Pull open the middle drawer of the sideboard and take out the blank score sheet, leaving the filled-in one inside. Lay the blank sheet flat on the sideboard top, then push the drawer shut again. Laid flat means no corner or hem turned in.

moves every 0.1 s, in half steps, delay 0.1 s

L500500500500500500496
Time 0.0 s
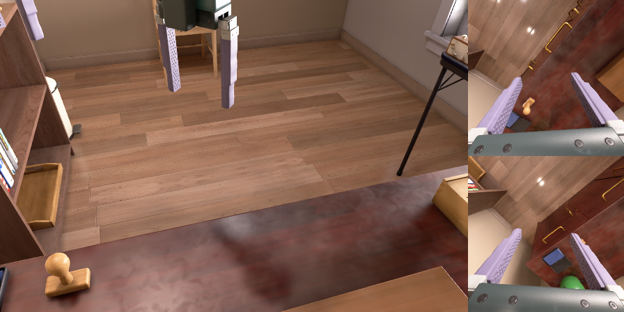C541 R414549381500600500588500452080e382501424 L486563359500600500588500452080e532510388

L502514503499504498500
L508536507494512495489
L514560512488520491500
L518576517487524490483
L519586518484528489500
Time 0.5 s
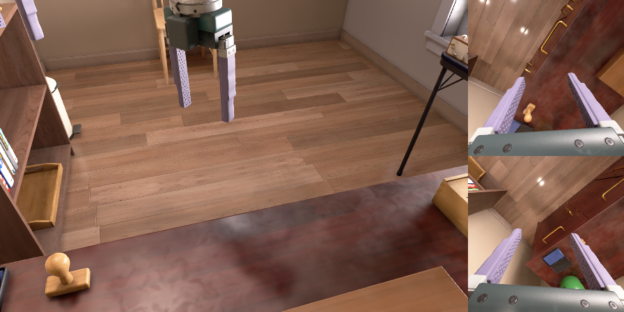C541 R414549381500600500588500452080e382501424 L488572361505600494582493443065e534511390

L519590518483530488493
L519592518483530488500
L519590518483530488492
L518588517483530488500
L518590517483530488493
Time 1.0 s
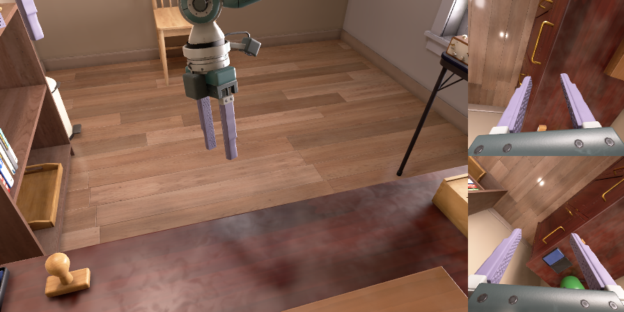C541 R414549381500600500588500452080e382501424 L493596365512597477562475426047e535517393

L518588517483530488500
L518588517483530488493
L516588518483530488500
L515584516483528488500
L514570515487524490497e478544511
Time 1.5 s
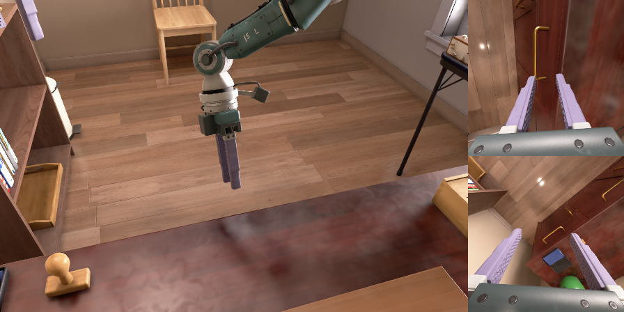C541 R414549381500600500588500452080e382501424 L497621370515590460536457417033e532529395

L510550510490518493500e483532508
L505530504492510496500
L502512503
hold
hold
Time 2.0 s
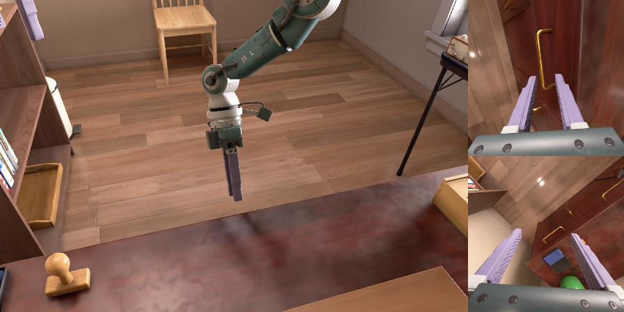C541 R414549381500600500588500452080e382501424 L499630372514586452525450417030e528537397

hold
R500506500 L502506499
R500520500e500518500 L502520499e500518500
R500534500e500534500 L500534500e502534499
R500538500e500540500 L498538501e502540499
R500530500e500532500 L500530500e502530499
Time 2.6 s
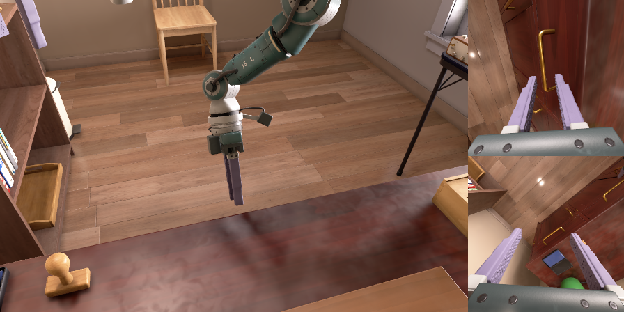C541 R414553381500600500588500452080e382505424 L499634372514587452525450417030e528541397

R500514500e500516500 L500514500e500516500
R500504500
hold
hold
hold
L506518491502502499500
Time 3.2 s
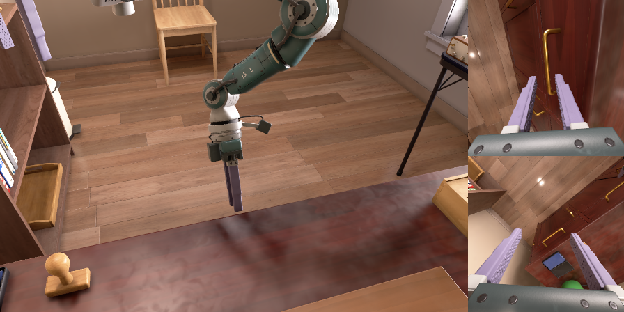C541 R414557381500600500588500452080e382509424 L499638372514587452525450417030e528545397

L508536481
L509542478
L510540480
L508536481
L505530484
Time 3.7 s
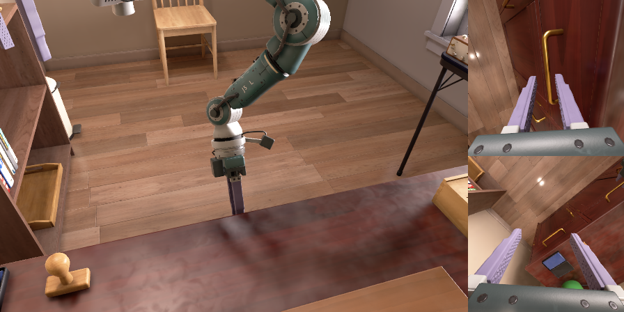C541 R414557381500600500588500452080e382509424 L501646368514587452524450417030e525549398

L504528485
L503524488
L502514493
hold
hold
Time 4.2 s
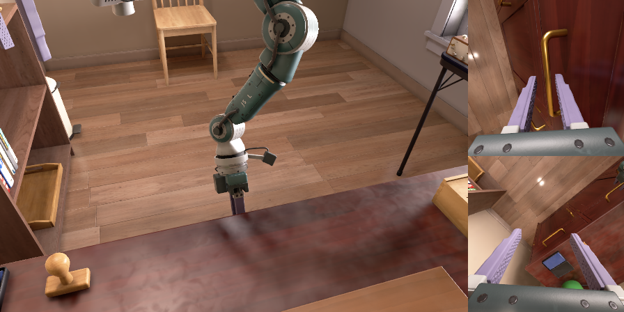C541 R414557381500600500588500452080e382509424 L503653364514587452524450417030e521553398

L499500498500500500470
hold
hold
hold
hold
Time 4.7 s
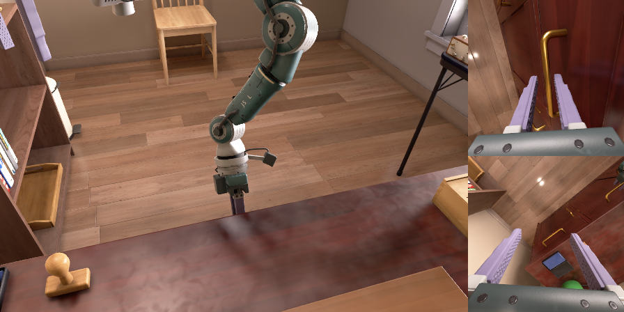C541 R414557381500600500588500452080e382509424 L502653364514587452524450417022e521553398

hold
hold
hold
L497504512
L491504534506502501500
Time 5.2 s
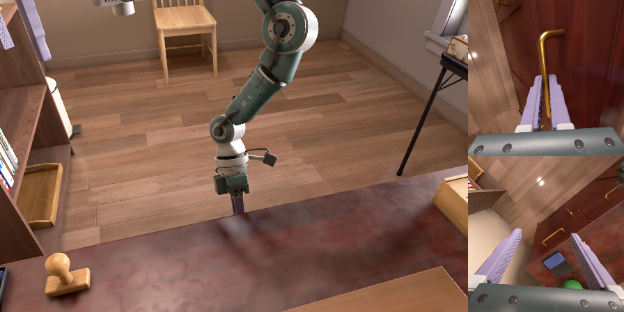C541 R415557381500600500588500452080e382509424 L503653363514586452524450417010e521553398

L482504563510502503500
L476504585515502504500
L472504596518502504500
L471504599518502504500
L470504600518502504500
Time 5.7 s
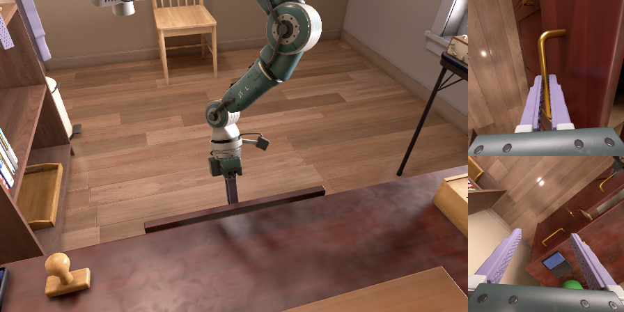C541 R414557380500600500588500452080e382509424 L498653380512591459526458413010e523553401

L471504602519502506500e496510511
L469504603519502506500
L469504603521502504500
L469506606521502504500
L469506606518502504500
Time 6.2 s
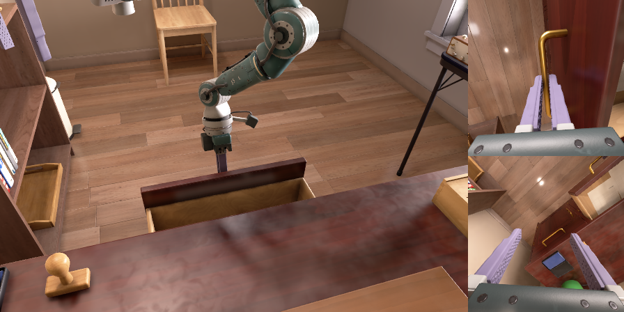C541 R415557380500600500588500452080e382509424 L491653404508596473527471408010e522556404

L469506606518502504500
L469506606519502506500
L470504600519502506500
L473504588516502505500
L478504571512502503500
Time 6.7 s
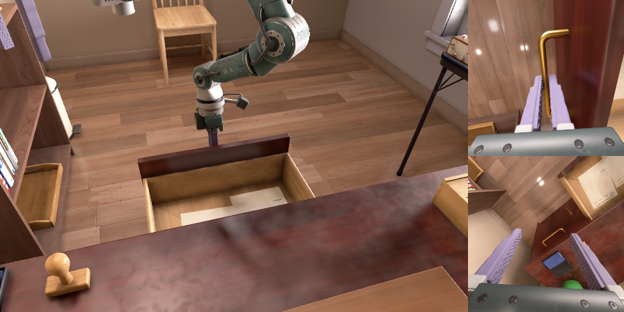C541 R415557380500600500588500452080e382509424 L484653428504599486528485405010e520561412

L487504542508502501500
L493504520
Le495502494
hold
hold
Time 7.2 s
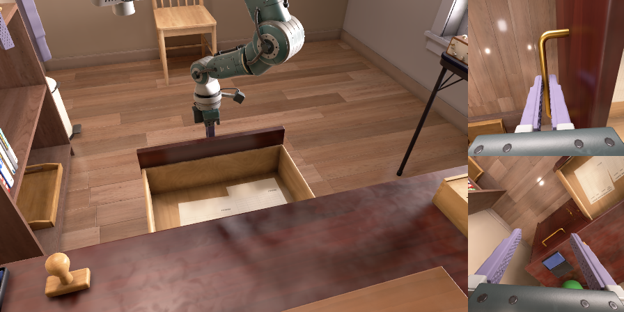C541 R415557381500600500588500452080e382509424 L482653434503599489528489405010e518564414

L498504507503502500520
hold
hold
hold
hold
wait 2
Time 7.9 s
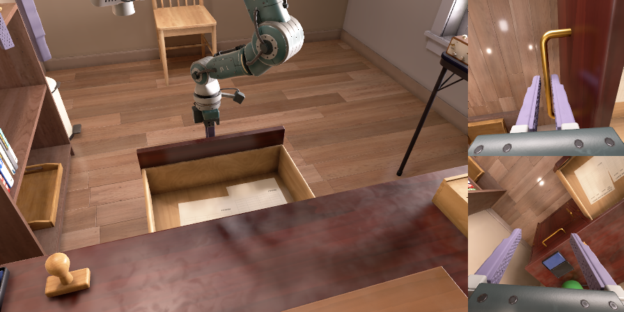C541 R414557381500600500588500452080e382509424 L482654435503599490528490404021e518564414

hold
L500494500
L498472501
L498448504501500502500
L500426503510500503500
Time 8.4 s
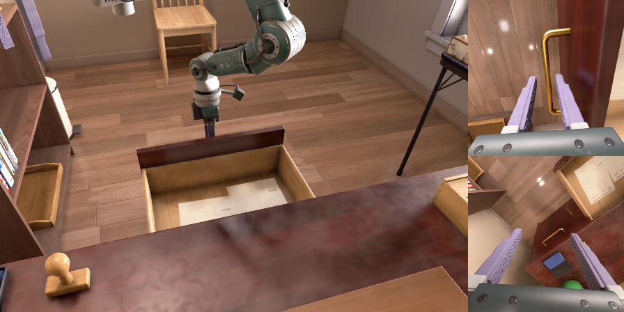C541 R414557381500600500588500452080e382509424 L481650435503600491527490404030e519563413

L500414503519500506500
L500412497528500507500
L503420490530500507503
L504444455518502507500
L506474421501502502504
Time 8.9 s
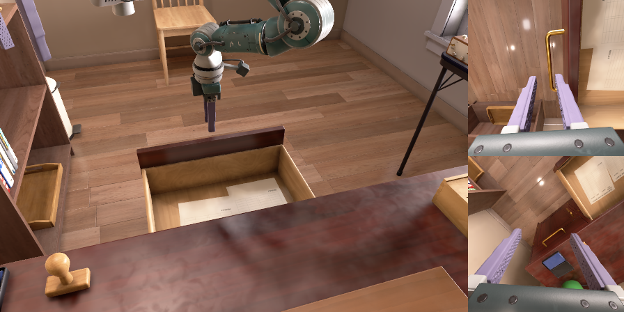C541 R414557381500600500588500452080e382509424 L482628434497599510527511404030e528551404

L506492398493504498500
L507502392490504497500
L509510391488504497500e498470474
L509518391488504497500
L506532398492504499500
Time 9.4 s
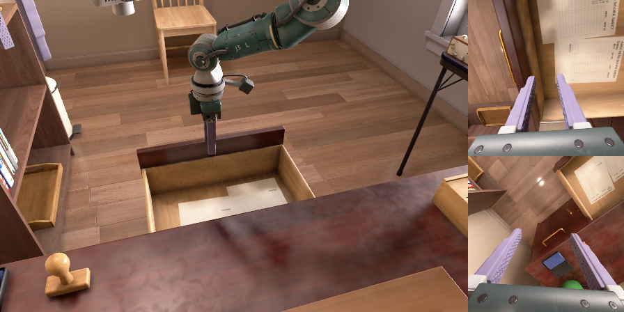C541 R414557381500600500588500452080e382509424 L484628407499600503524503403034e531540396

L507546405494504499503
L504558415
L503562423500502500500
L501550442500502500500
L503536458
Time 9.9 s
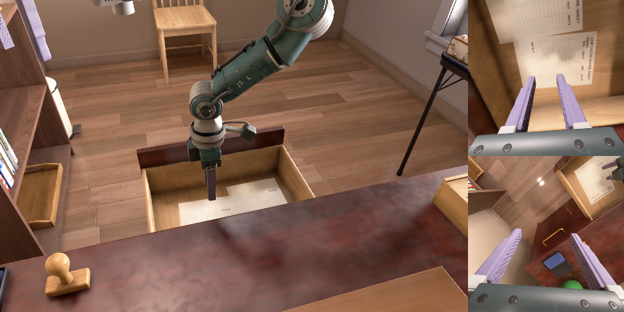C541 R414557381500600500588500452080e382509424 L485642384500600501521501402036e525543392

L502520476497502500500
hold
hold
hold
hold
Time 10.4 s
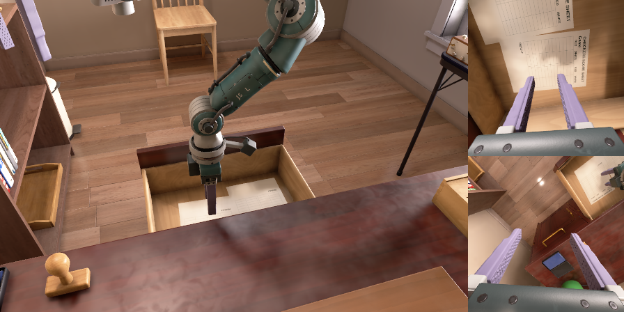C541 R414557381500600500588500452080e382509424 L485645380500600500520500402037e522545392

hold
L500524500
L500548500
L497568500
L499574498
L497564500
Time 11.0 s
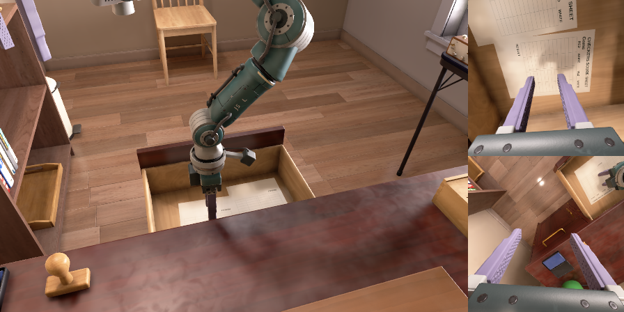C541 R414557381500600500588500452080e382509424 L485654380500600500520500402037e517550393

L499546498
L500530497
L500520497
L500516500
L500514500
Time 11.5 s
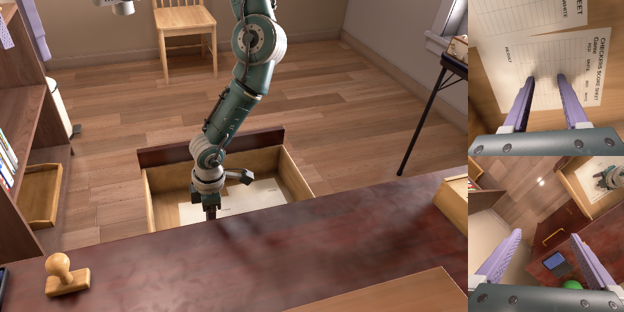C541 R414557381500600500588500452080e382509424 L485666379500600500520500402037e508558396

L500508500500498500500
hold
hold
L500506503500500500494
hold
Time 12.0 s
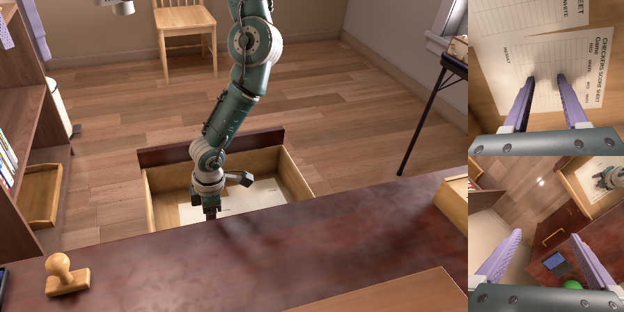C541 R415557381500600500588500452080e382509424 L485667379500600500521500402036e506559397

L500506503500500500493
L500506503500500500504
hold
hold
L501506504500500500494
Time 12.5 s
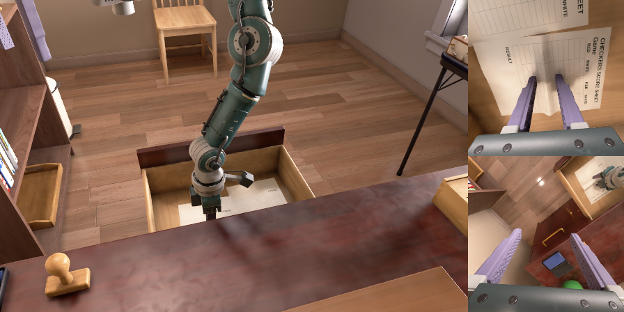C541 R415557381500600500588500452080e382509424 L485667379500600500521500402030e506559397

hold
hold
hold
L500508503500500500494
hold
L499506506500500500493
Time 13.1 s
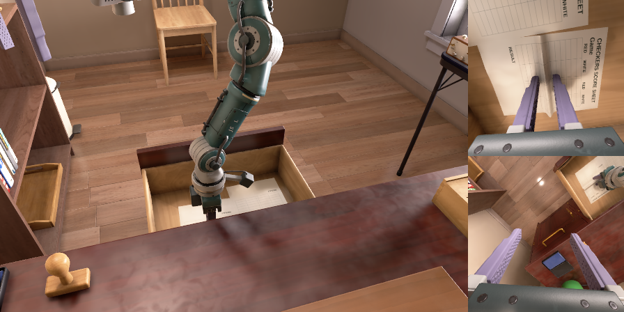C541 R415557381500600500588500452080e382509424 L485667379500600500521500402020e506559397

hold
L499508506500500500495
hold
L501506504
hold
L501504504500502500497
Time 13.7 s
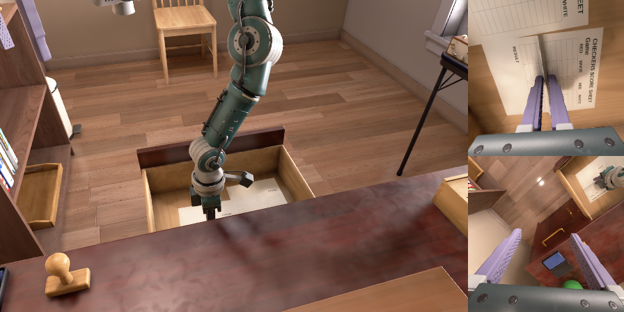C541 R415557381500600500588500452080e382509424 L485667379500600500521500402009e506559397

hold
hold
hold
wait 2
L500500503
L499480506
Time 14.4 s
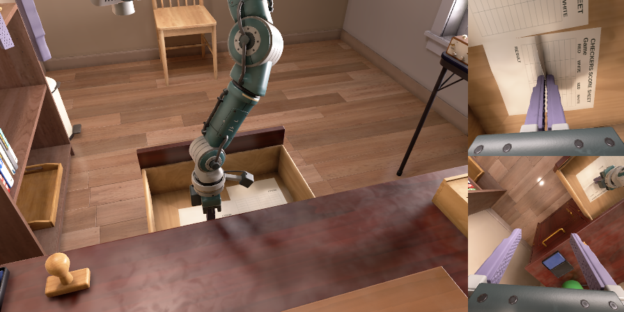C541 R414557381500600500588500452080e382509424 L485667379500600500520500402002e506559397

L499458506
L499446506e543462478
L498450507
L499468506
hold
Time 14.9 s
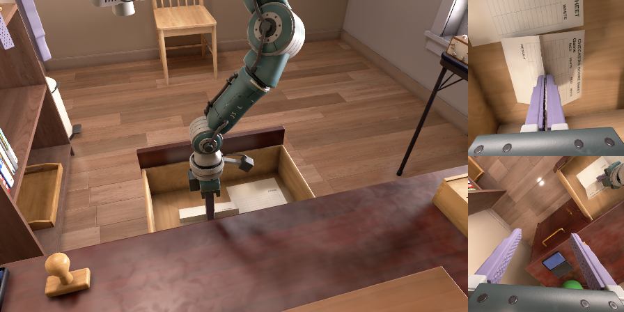C541 R414557381500600500588500452080e382509424 L484656381500600499520499402002e515552393

hold
hold
hold
L496476511500490500500
L493450520500480500500
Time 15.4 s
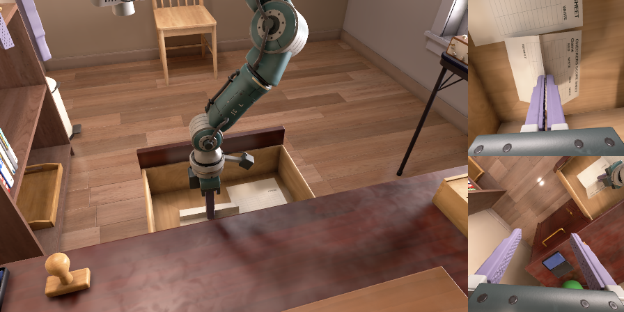C541 R414557381500600500588500452080e382509424 L484655381500600500521500402002e516551393

L495428526502472499500
L498416527503466500500
L502414519501464502500
L509420508500464500500
L511424502502462499500
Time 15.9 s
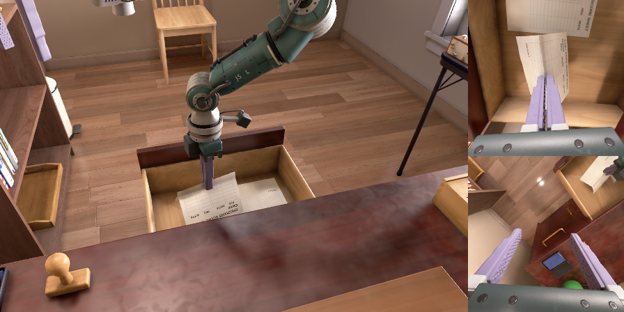C541 R414557381500600500588500452080e382509424 L483635387499600500547500412002e526542393

L514424499502462499500
L514424499500462500500
L516426498500462500500
L517430492502462499500
L519436486502464499500
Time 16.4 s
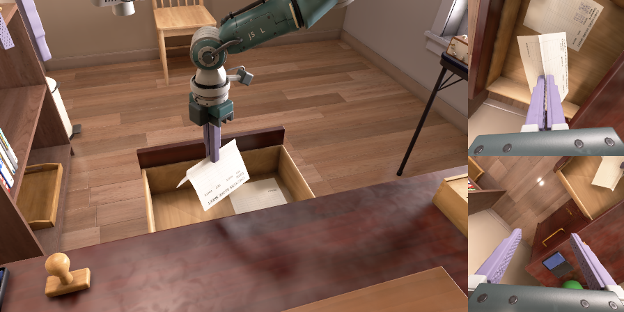C541 R414557381500600500588500452080e382509424 L487615386500600500574500433002e535530394

L525448476501464502500
L532458463500462500500
L542474449500462500500
L546488435500464500500
L550498427500464500500
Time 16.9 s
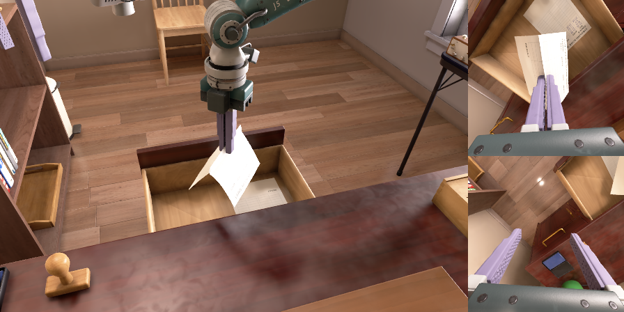C541 R414557381500600500588500452080e382509424 L496604377500600500592500462002e540519397

L552502426500464500500
L553502423500464500500
L554502422500462500500
L553504423499464498500
L554504425499464498500
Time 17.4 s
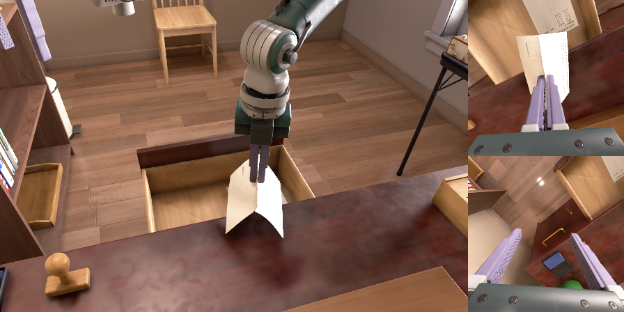C541 R414557381500600500588500452080e382509424 L510604357499600501600501495002e540518397

L552506426499464498500
L550510427499464498500
L541524442499470498500
L529540458499480498500
L516560478498490497500
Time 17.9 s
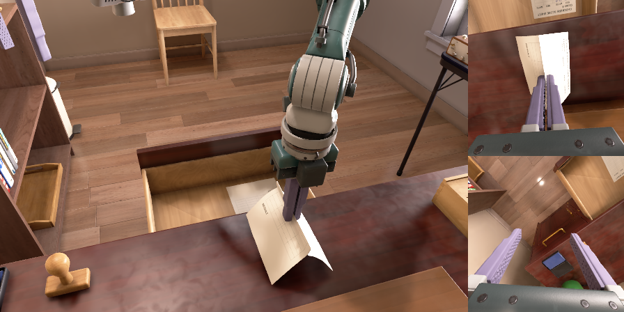C541 R414557381500600500588500452080e382509424 L522608340499600501597501525002e533526391

L507568492
L502566503499500498500
L500554503
L500538500
L500522500499500498540
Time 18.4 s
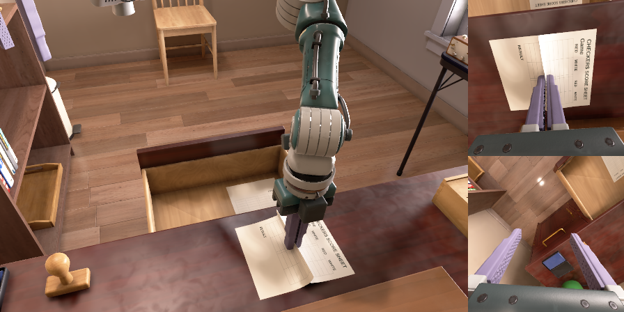C541 R414557381500600500588500452080e382509424 L523623338499600500596501528002e524536387

L500508500499500498540
L500502500500500500540
L500500500500500500540
L500500500500500500534
hold
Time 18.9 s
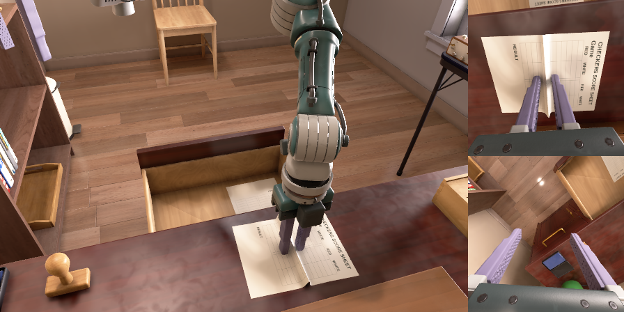C541 R414557381500600500588500452080e382509424 L523625338499600500596501528022e522538387

hold
hold
hold
L499506498
L500512500
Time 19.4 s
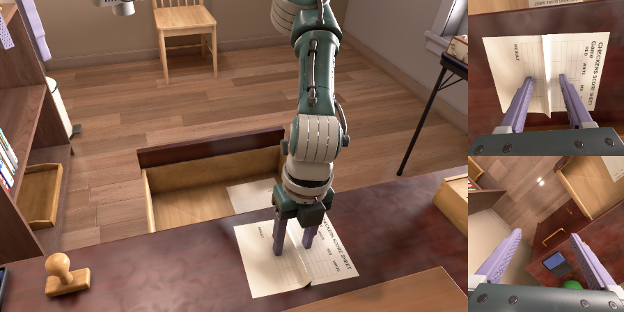C541 R414557381500600500588500452080e382509424 L523625338500600500596500528043e522538387

hold
hold
hold
L498512504500502500506
hold
hold
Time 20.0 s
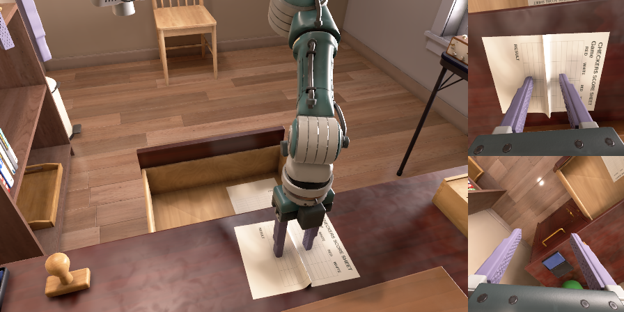C541 R415557381500600500588500452080e382509424 L523625338500600500596500528043e521539386

hold
L498512504
hold
L499512506500500500506
hold
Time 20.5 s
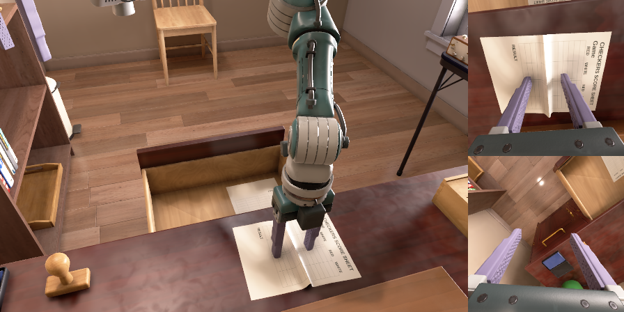C541 R415557381500600500588500452080e382509424 L523625337500600500596500527052e520539386

L499512506500500500506
hold
L498512507500500500506
hold
L498512507
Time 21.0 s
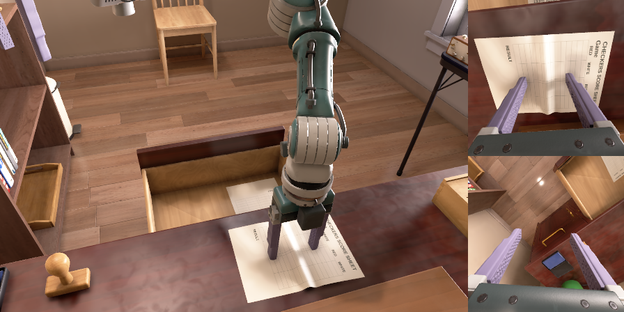C541 R415557380500600500588500452080e382509424 L523625337500600500596500528063e521539386

hold
hold
L498484507e520480503
L496458511501502502496e542460509
L496440515501506502500
L490442527501512502486
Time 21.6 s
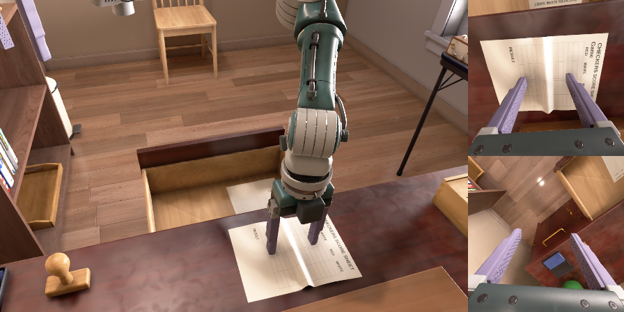C541 R414557381500600500588500452080e382509424 L523621338500600500596500527064e525535387

L480464547501522502500
L472490563501530502483
L470506573501536502500
L469510576502538503488
L470508573502538503500
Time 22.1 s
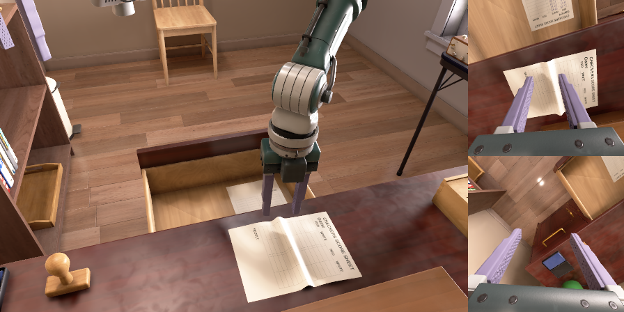C541 R414557381500600500588500452080e382509424 L517614351499600500600501506040e537524394

L470508573502538503488
L468508571502538503500
L468510574502536503489
L470510573501536502500
L470510573501538502489
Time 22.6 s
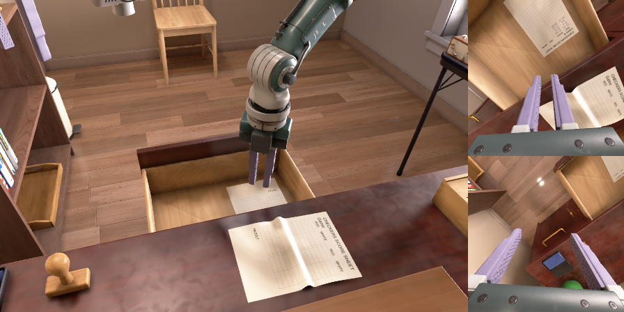C541 R414557381500600500588500452080e382509424 L509616370497600502596503471011e541519398

L467510572501538502500
L468510574504536502500
L467512580504536502500
L465514584501536502500
L463514588501538502500
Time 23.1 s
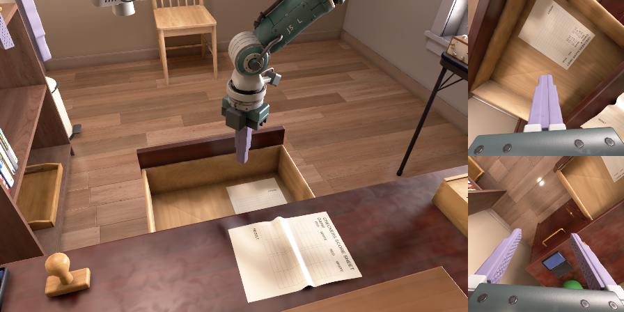C541 R414557381500600500588500452080e382509424 L501619390497600504580504441000e541521399

L461514589501538502500
L462514586501536502500
L462514586501536502500
L465514586501538502500
L465516586501538502500
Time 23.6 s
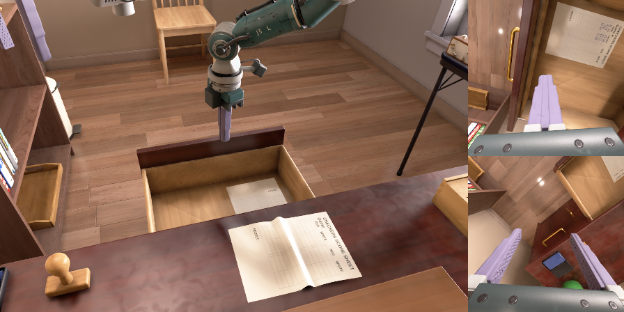C541 R414557381500600500588500452080e382509424 L491623413498600505556506417000e538533399

L465520581501538502500e464568512
L470530570501534502500
L481556542494522499500
L494578515490508497500
L503568488489502496500
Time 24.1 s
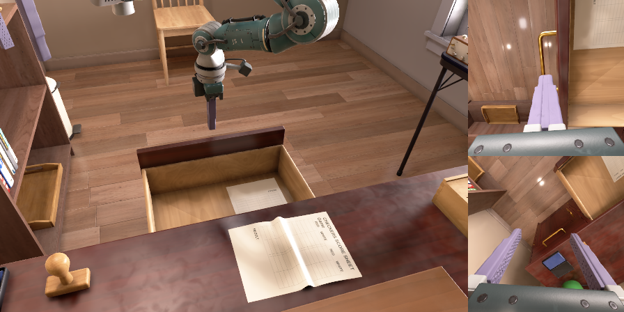C541 R414557381500600500588500452080e382509424 L483631432498600505528505404000e529550404

L509540466490500497500
L514518449489500498500
L517508440488500497500
L527506415481500494500
L531506394474500492500
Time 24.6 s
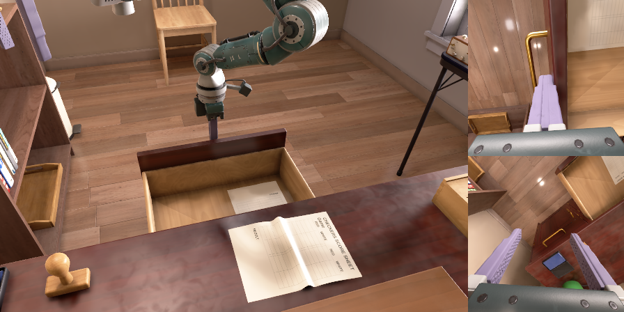C541 R414557381500600500588500452080e382509424 L485641424501600495527495404000e527553405

L535506386473500490500
L535504384471500492500
L536502381471498492500
L534502382471498492500e498486481
L536500381471500492500
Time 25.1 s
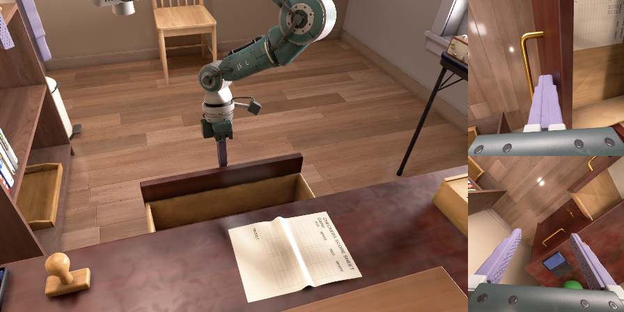C541 R414557381500600500588500452080e382509424 L493642398508596474526473408000e529548401

L535500384471500492500
L533498390474500492500
L530498400477500492500
L525496419480500493500
L518496441486500495500
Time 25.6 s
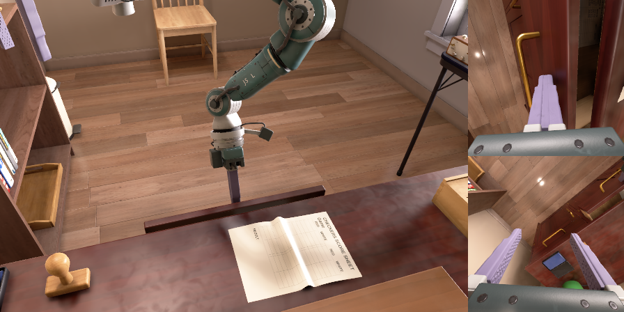C541 R414557381500600500588500452080e382509424 L500643371513587453524451416000e527547398

L513496458490498497500
L511496464493498498500
L510496467493500498500
L510494470
L506494478
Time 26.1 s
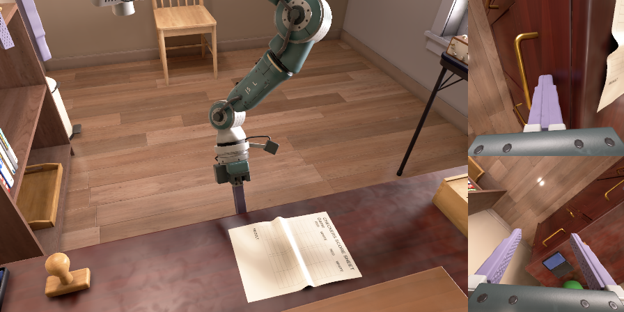C541 R414557381500600500588500452080e382509424 L504643360516583447523445420000e526548397

hold
L503496490
hold
L502494493
L497476510
L492454529497500500520
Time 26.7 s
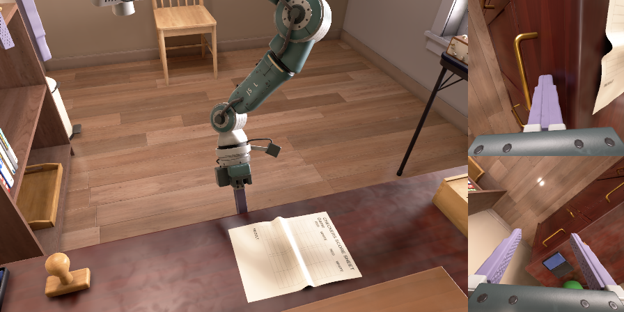C541 R414557381500600500588500452080e382509424 L504643358516583446523444420000e526547397

L485444556506500501500
L480440573514500505540
L477442577523500508540
L477448580530500507540
L479460568528500507540
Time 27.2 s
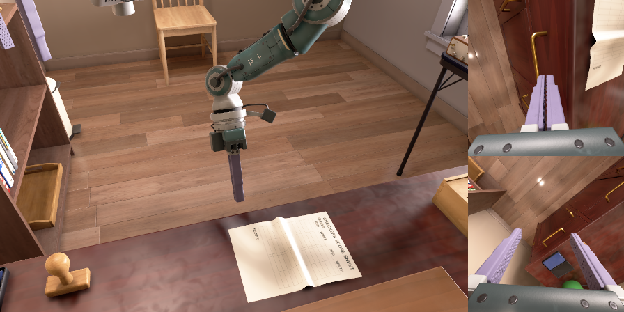C541 R414557381500600500588500452080e382509424 L500629372513587453524451416006e533539397

L484472552522500506540
L492486529514500505540
L496494511504500502540
L500500503500500500538
L500500503
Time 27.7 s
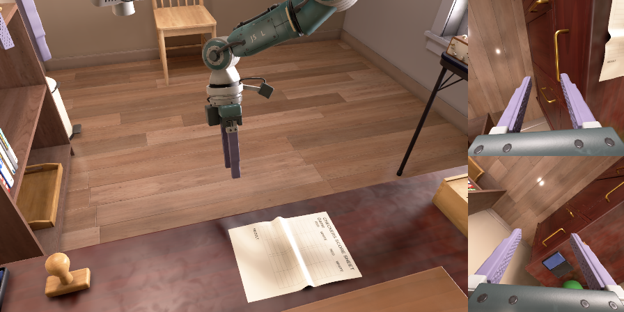C541 R414557381500600500588500452080e382509424 L497622383510594467526466410051e536533397

hold
hold
hold
hold
hold
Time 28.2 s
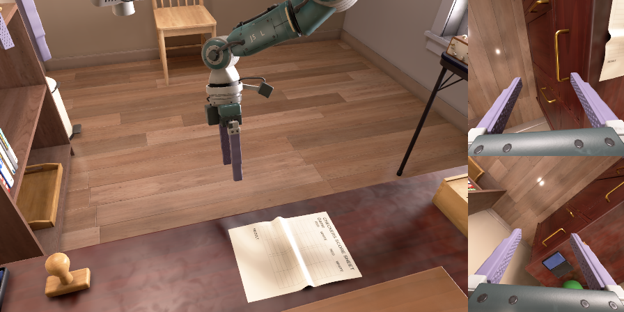C541 R414557381500600500588500452080e382509424 L497622383510594467526466410080e536533397

hold
hold
hold
hold
hold
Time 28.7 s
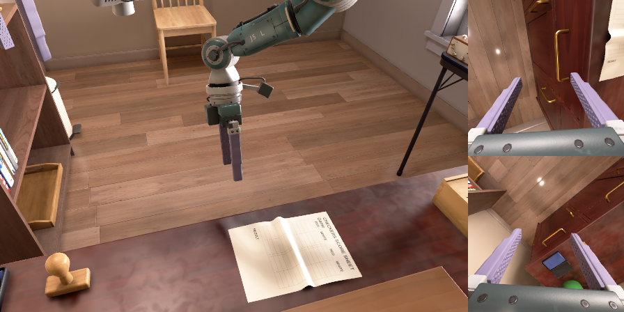C541 R414557381500600500588500452080e382509424 L497622383510594467526466410080e536533397

done
